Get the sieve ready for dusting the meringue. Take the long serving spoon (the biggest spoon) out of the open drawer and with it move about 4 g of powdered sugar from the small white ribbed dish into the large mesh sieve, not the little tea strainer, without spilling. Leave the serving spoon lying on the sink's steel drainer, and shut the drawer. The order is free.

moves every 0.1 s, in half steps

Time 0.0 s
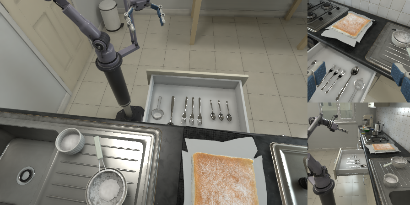C558 R488599392528550418407495465106

hold
R503508499500502500500
R505518498502504501491
R511538494504508500500
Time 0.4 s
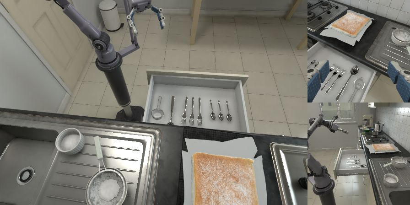C558 R489602391527551418406496467097

R518564491508512502490
R522580490510516502500
R527592490511518501491
R529598489511518501500
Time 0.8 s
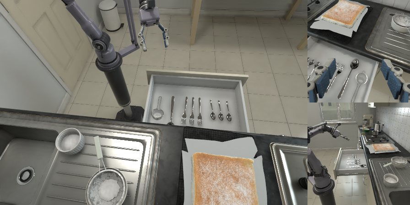C558 R494620389516557419402497478079

R527598488513518501492
R528598487513518501500
R530600487513520500492
R529598489512520499500
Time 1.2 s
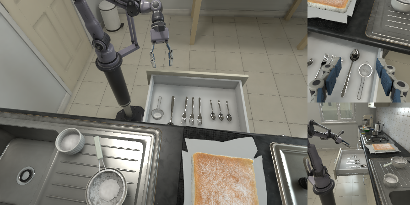C558 R500641386505564423400498493062

R529598489512518499493
R527598488512518499500
R526598488512518499495
R523592489512514499500
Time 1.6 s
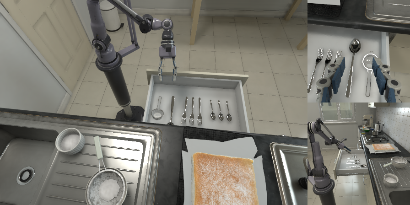C558 R506663384495569428400499506049

R521592488510512498497
R517588486507510499500
R515582487505508498500
R513578486
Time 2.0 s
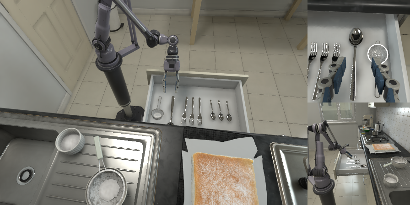C558 R509681381491572431401500513046

R511578485503504499496
R509576485
R508572484
R506558487
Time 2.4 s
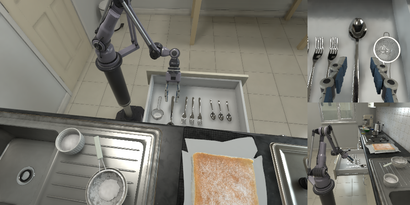C558 R511698377490572432401500514042

R504540491
R502522496
hold
R500500500502500501500
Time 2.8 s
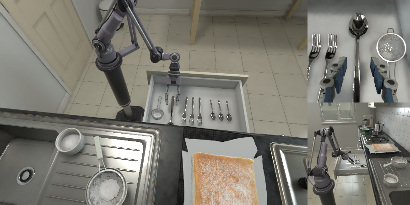C558 R512702376490573432401500514042

hold
hold
R502502501
R502506501500500500503
R501508498
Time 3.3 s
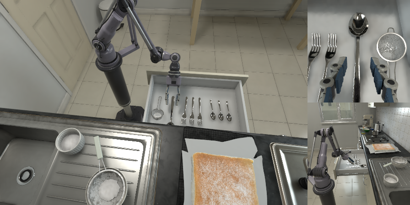C558 R512702376490573432401500514044

R501510498501500498496
R501510498
R500510500
R500512500502500501500
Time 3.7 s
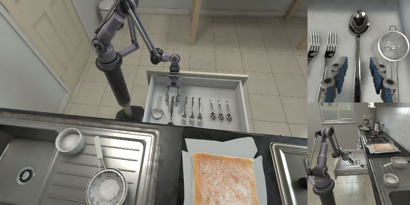C558 R512704376491573433401501514040

R500512500
R501510498
R501510498500498500503
R501512498500498500503
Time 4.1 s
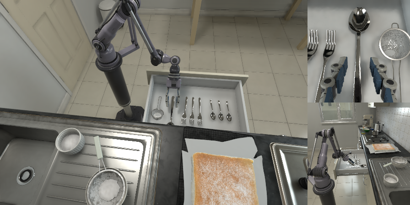C558 R512707376491574433401500514043

R500512500503500499495
R500510500
R501510498
R501510498
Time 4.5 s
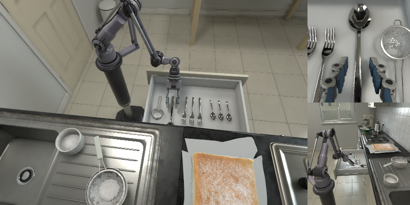C558 R512709376491575434401500513038

R500512500
R500512500
R500510500
R501510498502498501503
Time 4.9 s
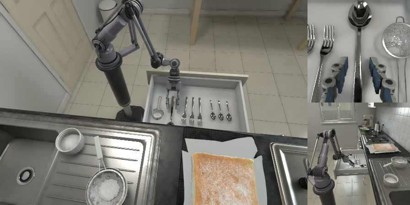C558 R512711376491575434401500513038

R501512498502498501503
R501512498502500501497
R500510500
R498510499
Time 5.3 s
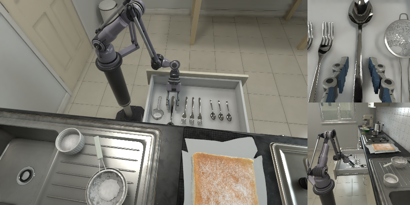C558 R512714375491575435401500513036

R500510500
R500510500
R500510500
R500512500
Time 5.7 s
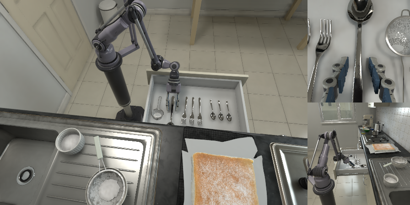C558 R512716375491575435401500513036

R500512500
R500500500
hold
hold
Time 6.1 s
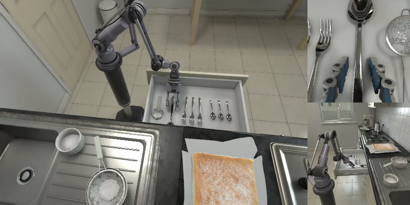C558 R512716375491575435401500513036

hold
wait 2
R500500500501500498490
R500498500501500498490
R500498500500500500465
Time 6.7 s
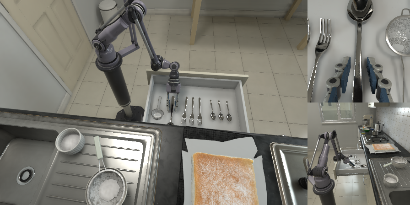C558 R512716375492576435401500513026

hold
hold
hold
hold
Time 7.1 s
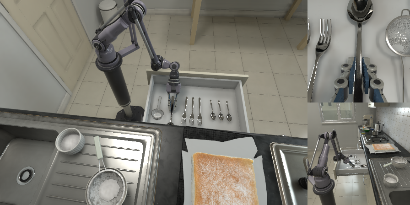C558 R512716375491576435401500513012

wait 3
R503492508
R503482517
R503468528
R504456535
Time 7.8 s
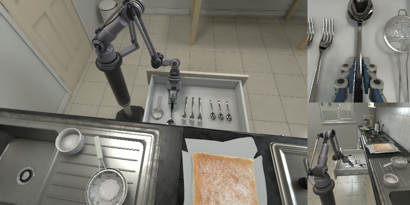C558 R513712379491576435401500513012

R506440540
R504428539
R495416531
R486408520
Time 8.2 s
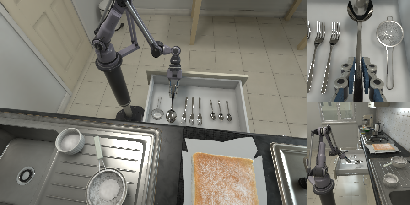C558 R513697387491576435401500513012

R479404508
R474402499
R466404489
R460410477496502500500
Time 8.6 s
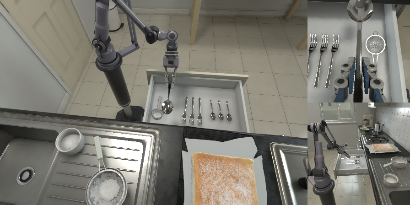C558 R507676387491576436401500513012

R451414464494506499500
R446422455494506499500
R440430448495506502500
R439434445495508502500
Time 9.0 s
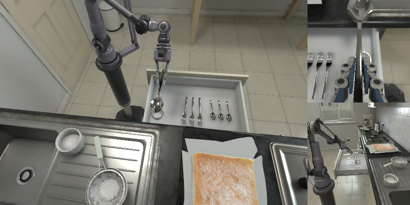C558 R496659379489574434401500517012

R435440441495508502500
R431448439495508502500
R428458436496508500500
R425466434496508500500
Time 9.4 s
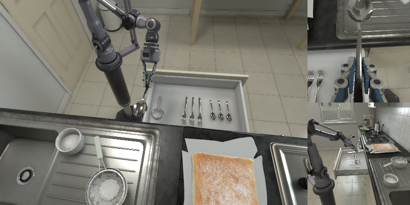C558 R481648366485573433403500523012

R423476433497508501500
R424484432497508501500
R422490431497510501500
R421492433497510501500
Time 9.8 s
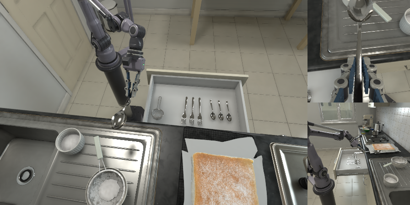C558 R464644351480572434404500529012

R420492430497508501500
R422492431497508501500
R422492431499508502500
R424492432499508502500
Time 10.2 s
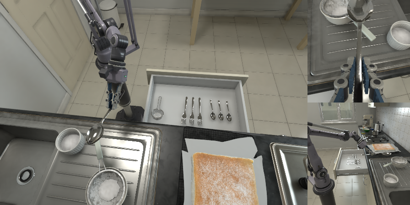C558 R447642337476572435406500535012

R426492435497508501500
R436494444498508499500
R455496459
R472498474499502502500
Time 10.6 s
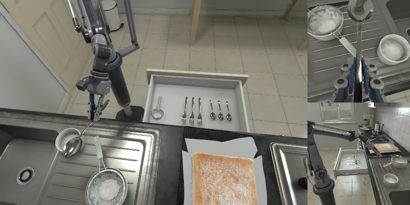C558 R434641325474572436408501539012

R488498488
R497500497
hold
hold
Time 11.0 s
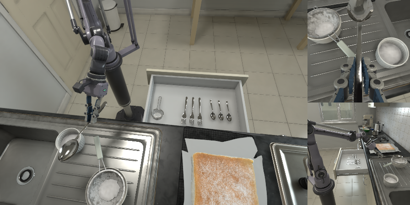C558 R431641323473572436408500540012

R494498508503502497500
R487496518511502496500
R477494531519500491500
R468494540527500488500
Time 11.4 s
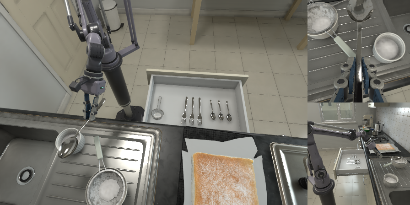C558 R429640327475578442408500540012

R460494543530500487500
R458494542532500488500
R456494539533500486500
R455494536533500486500
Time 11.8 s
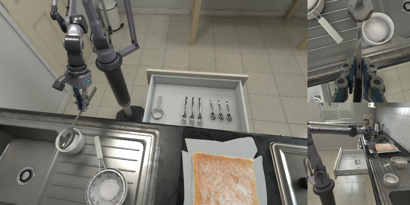C558 R420639336485592463408500540012

R454496532535500487500
R454500527535502487500
R455504521533502486500
R462506511533500486500
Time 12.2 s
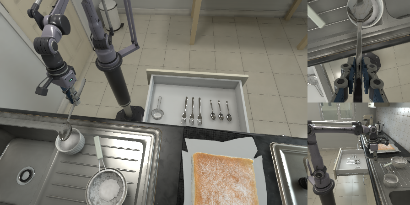C558 R411639343496599488408501540012

R471514495533500486500
R482522483532500488500
R488526479529500489500
R490528478525500489500
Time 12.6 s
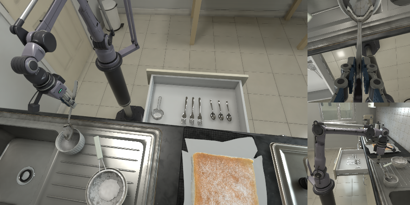C558 R406642340506599512408500540012

R495530487514500493500
R498532495
R500530500499500502500
R501530503497500503500
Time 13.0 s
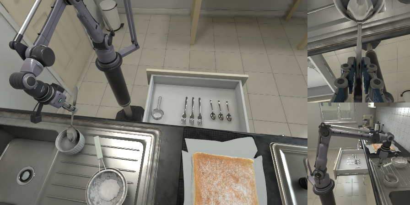C558 R405649338508598518408500540012

R502526505489500504500
R503524503483500508500
R503524503480500510500
R501524503481500509500
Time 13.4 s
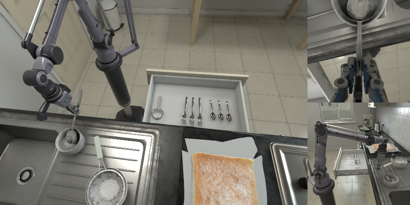C558 R406655339503600506408500540012

R500524500481500507500
R501522498481500507500
R498520495484500506500
R496516494487500505500
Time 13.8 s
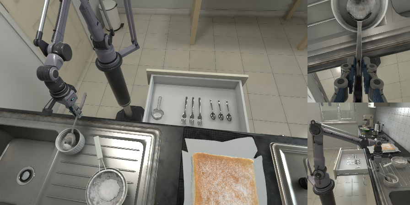C558 R406660339497600492408500540012

R498510495489500506500
R499504497489500506500
R501498503489500504500
R502492505489500504500
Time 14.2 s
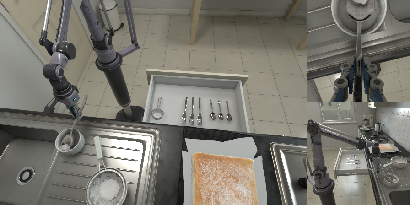C558 R405661339493599484408500540012

R503488508487500505500
R505484509487500505500
R506480511487500505500
R506478511486500507500
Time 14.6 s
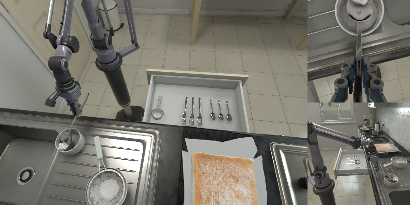C558 R406658341490596475408501540012

R507478514483500508500
R506480516480500510500
R508484517475500511500
R509486515471500511500
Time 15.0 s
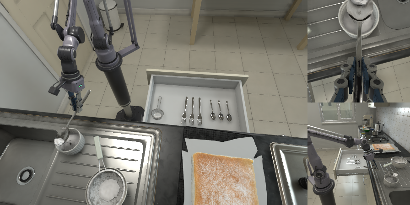C558 R408654344483590461408500540012

R507488514470500513500
R506490511470500513500
R504494506478500510500
R503496503487498505500
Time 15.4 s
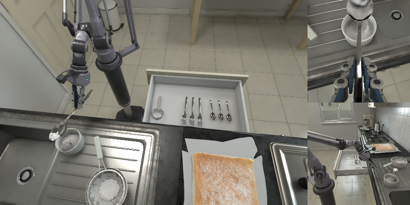C558 R409652346476579444409500540012

R501496503493498501500
R499498502497500501500
hold
hold
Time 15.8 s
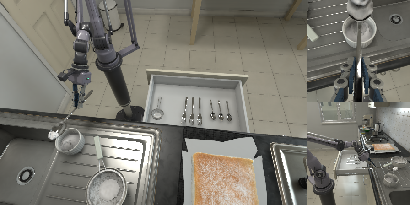C558 R409652346475577441408500540012

hold
hold
R510500492498502499500
R524500480499506497500
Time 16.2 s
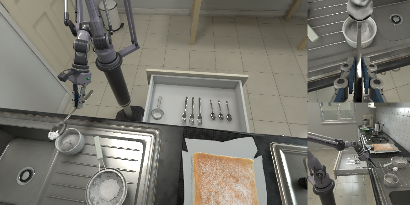C558 R410652346475576441409501540012

R544498467500510496500
R561498453500512491500
R572498445498514490500
R575496442498514490500
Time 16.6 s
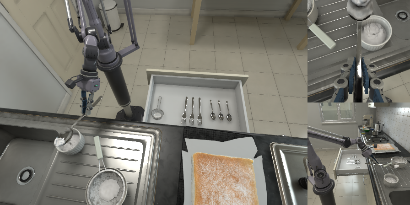C558 R421651336473578443413505549012

R576496440499514488500
R573498441499514488500
R572498441496514489500
R572496441495516491500
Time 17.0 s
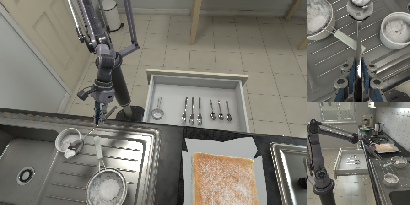C558 R437650323472579445420513558012

R573496441496516489500
R573498441496514489500
R571498438495514491500
R571496438495516491500
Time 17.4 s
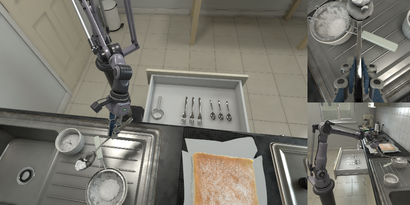C558 R453650310471579447429520567012

R572496439496516489500
R570498440496514489500
R561498444491514487500
R551496451487514481500
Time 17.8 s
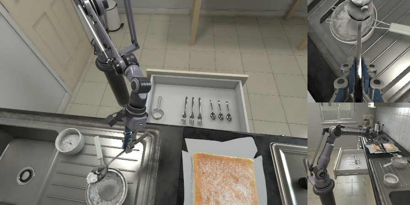C558 R468649296471580447440528575012

R532496469483510475500
R517496483480506473500
R504496491478504472500
R502496492479506470500
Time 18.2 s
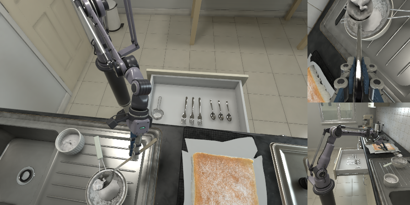C558 R473648291483576437452549573012

R502498492479508470500
R503498493480508471500
R505498494480508473500
R503498493480508473500
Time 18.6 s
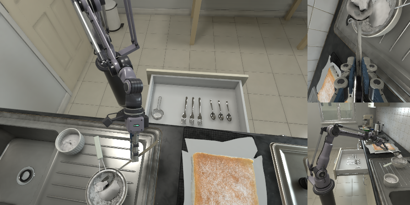C558 R473648290494569428467567567012

R503498493480508473500
R501498494480510473500
R499498497477512474500
R498498499477512474500
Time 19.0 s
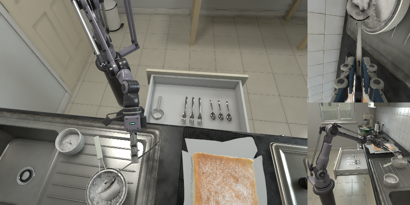C558 R474648288502555416490583554012

R499498502477510474500
R499500502479510475500
R500500500479512475500
R501498498478512477500
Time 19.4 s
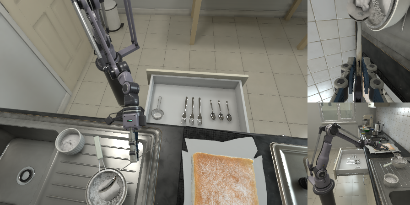C558 R473648288503539408511591539012

R500498500476512476500
R499500502477512474500
R500500500479514475500
R500500500479514475500
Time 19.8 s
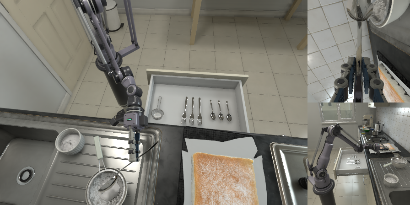C558 R473647288500522402531593521012

R501498498480512476500
R501498498481512478500
R500500500487510485500
R500500500493504492500
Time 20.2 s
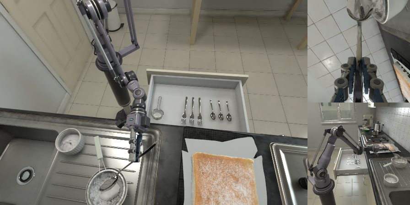C558 R473647288494509401546589505012

R498500499497502497500
hold
hold
R500500500503496503500
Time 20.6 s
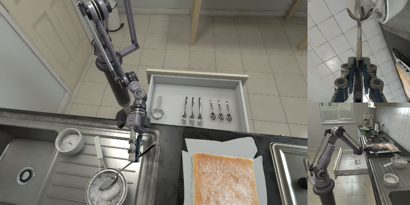C558 R473647288493508401547588504012

R499498502508494510500
R497498501514492517500
R499498502518488524500
R499498502520486527500
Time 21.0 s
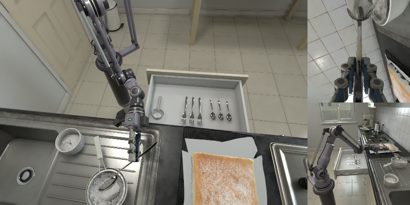C558 R473647288498517402536592516012

R501498503520486527500
R499496502520488527500
R499496502520488527500
R502498501521488525500
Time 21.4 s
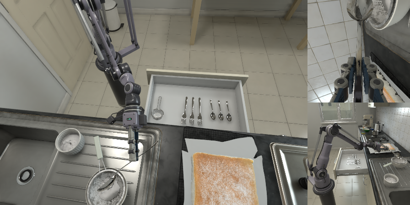C558 R473647289503534406515593534012

R502498501520488527500
R499498502520488527500
R499498502520490527500
R500500500520490527500
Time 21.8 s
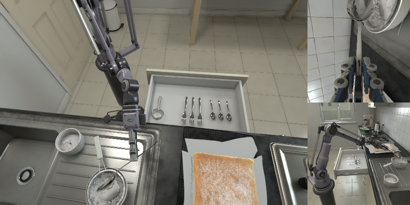C558 R473646289502550413494587550012

R500500500522490528500
R497500501522490528500
R491500500520490527500
R473502496520488527500
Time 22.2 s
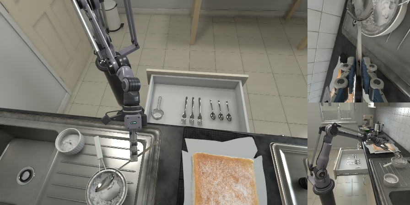C558 R473646289497564423473573562012

R451504491518486528500
R429506487516486527500
R410508485515486529500
R404508484515484529500
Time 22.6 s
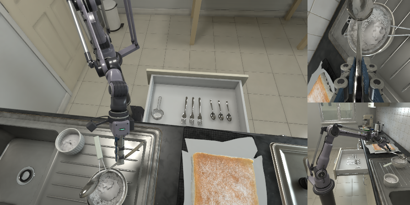C558 R458648287491573432453557567012

R402508483514484531500
R402508483514486531500
R402510483514486533500
R402510483514486533500
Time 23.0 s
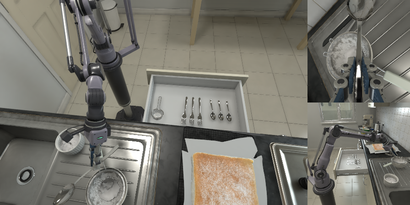C558 R437650283482577439434536566012

R400510482512488532500
R398510482512488532500
R402514483512488532500
R410534485511490529500
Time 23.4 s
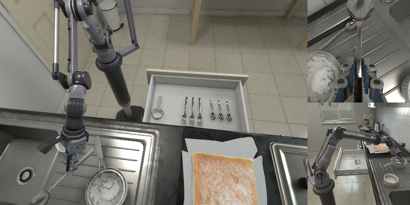C558 R415652280469577444422513561012

R426556488506492525500
R453570492503496517500
R480574495503498508500
R494574499
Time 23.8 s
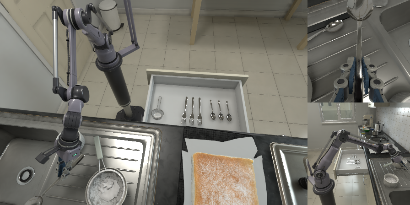C558 R404666278462575446419500558012

R497570501
R500556500
R503536499
R502516501
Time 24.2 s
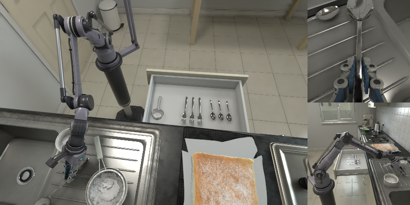C558 R404679278462575446419500558012

hold
R500500500
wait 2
R500502500
R500506500
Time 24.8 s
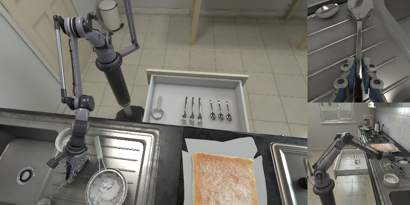C558 R404679278462576446419500558012

R500508500
R500508500
R500510500
R500510500
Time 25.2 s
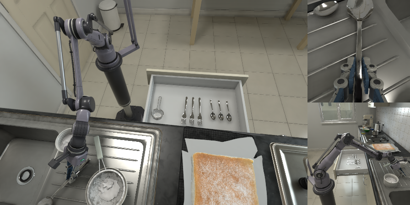C558 R404681278462575446419500558012

R500510500
R498510499
R500500500
hold
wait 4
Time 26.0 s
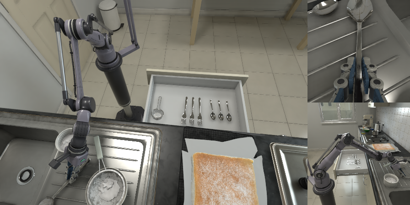C558 R404682278462575446419500558012

R500500500500500500521
hold
hold
hold
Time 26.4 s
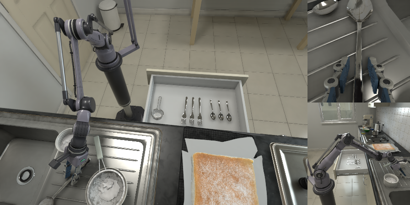C558 R404682278462575446419500558033

hold
hold
R503486503
R507472510
R512454517500500500504
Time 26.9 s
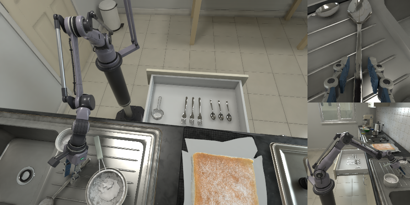C558 R405679279462575446419500558033

R517436525
R523424535
R531418543500500500497
R538424555
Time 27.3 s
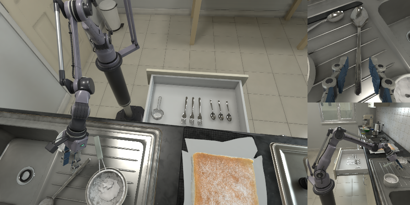C558 R411661288462576447419500558034

R547434566500498500495
R553458575499498502500
R561478583499498502500
R565492588
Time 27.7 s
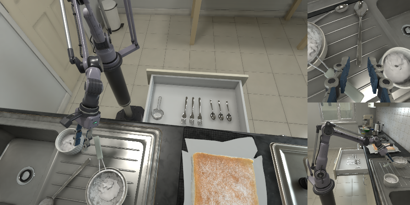C558 R423653305462575446418500557032

R565500588500498500497
R565502588500496500507
R567500588500496500500
R565502588500498500500
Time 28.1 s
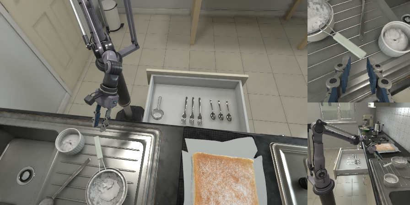C558 R438653324463574444416500555029

R565502588500498500500
R566504586500496500500
R569504585500496500496
R571506584
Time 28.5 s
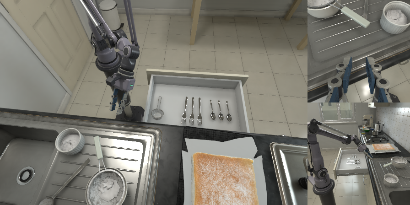C558 R452654343464573442415500553025

R574508583500498500500
R576510579502496501500
R578510578502496501497
R578512574
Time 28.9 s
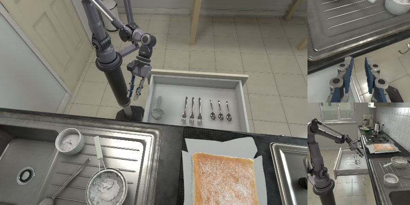C558 R468655360465573441414500551022

R581514573501498498500
R584516572501496498500
R585518573500496500496
R584518570
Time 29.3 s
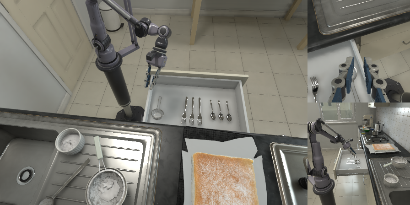C558 R486658375466572439413500549018

R587518569502498501500
R586518571502496501500
R584518570501496498497
R583518569501498498500
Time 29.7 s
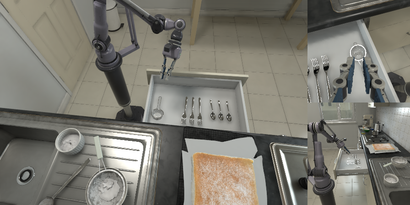C558 R504662390468572439412500547015

R584518570502498501500
R583518567500496500500
R583518569500496500496
R583516569
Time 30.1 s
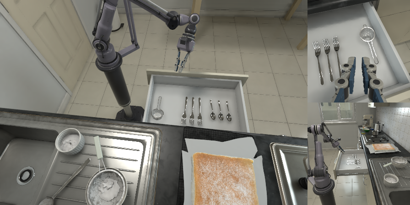C558 R523665405469572438411500545011

R583516569500498500500
R583518569500496500500
R581518568500496500500
R583516569500496500500
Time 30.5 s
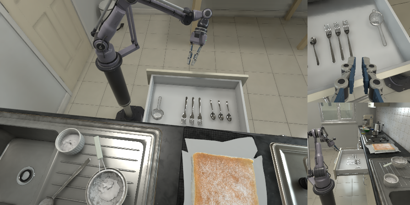C558 R541669420470571437410500543011

R581518568500496500497
R578524565
R572534560498498499500
R555554548
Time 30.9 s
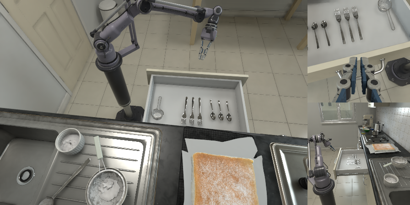C558 R558675433471570435409500541006

R539572534500498500500
R521580516
R508580506501498498500
R501578498
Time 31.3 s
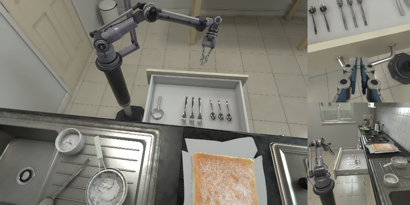C558 R562692437471570435409500540006

R500572491
R498554477
R496532465
R498514475
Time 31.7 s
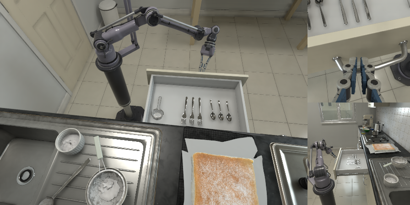C558 R561702431472571435408500540006

hold
hold
R499502482
R499504460
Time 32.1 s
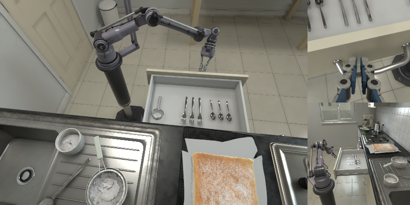C558 R561703428472571435408500540006

R495502440499498502500
R491502430497496501500
R487502410497496501500
R484502400497494501500
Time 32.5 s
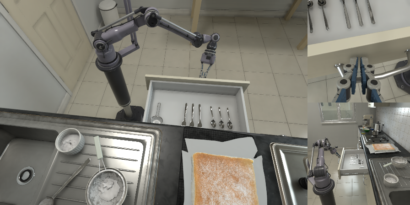C558 R559703414473570434407500537005

R484502396496492500500
R483500393496492500500
R485500394497492503500
R485500394497492503500
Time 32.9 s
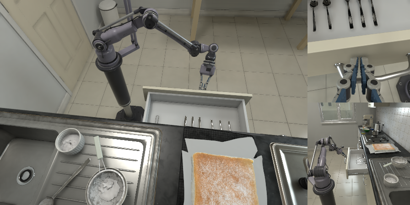C558 R556703394477569431405500532005

R484500396496490500500
R484500396496490500500
R484500396496492500500
R484500398496492500500
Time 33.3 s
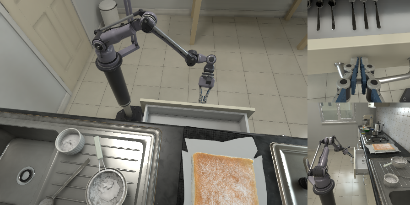C558 R552704370482567428403500525005

R484500398496492500500
R485500398496492500500
R487500408496492500500
R488500422496492500500
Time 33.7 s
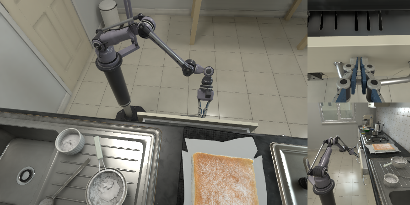C558 R549704350486565425402500519005

R491500434496492500500
R492500441496492500500
R493500448497494501500
R493500457
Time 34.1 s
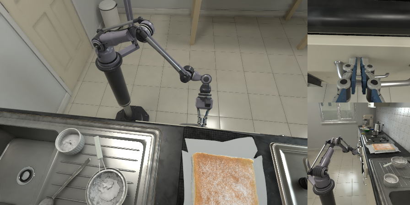C558 R547704338489563423401500514006

R494500464
R495500467
R495500469
R497500474
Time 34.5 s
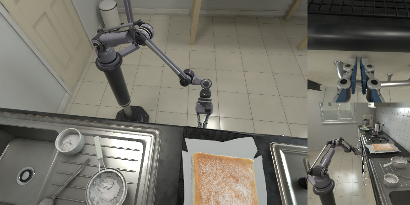C558 R546704332489563423401500514006

R498498486
hold
R501500503
hold
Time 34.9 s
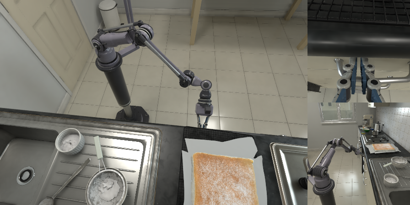C558 R546704330489563423401500514006

hold
hold
R502498510500500500504
R504496524500500500518
R509490548
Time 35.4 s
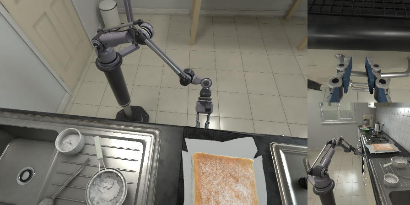C558 R547703334489563423401500514024

R508480568500500500522
R511466582503500499500
R511456582505500498529
R509452575507500499500
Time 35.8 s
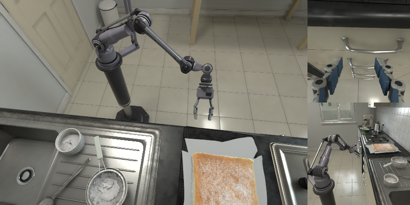C558 R549695351490565425401501513064

R508456563506500501513
R508466545
R504480529502500501500
R501490512
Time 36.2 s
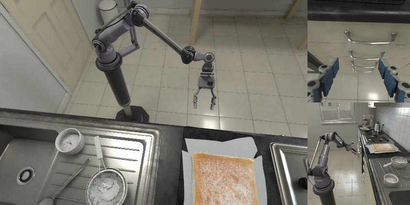C558 R550689360490567426401500513070

hold
hold
hold
hold
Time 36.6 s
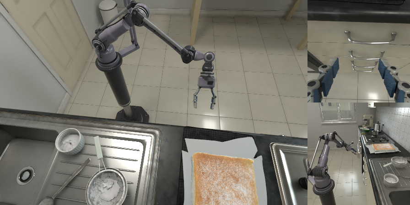C558 R550688360490567426401500513070

hold
hold
hold
hold
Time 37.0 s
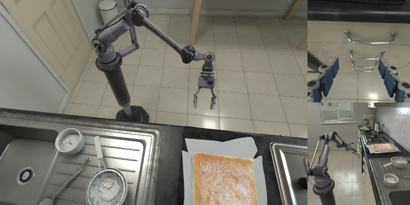C558 R550689360490567426401500513070

done
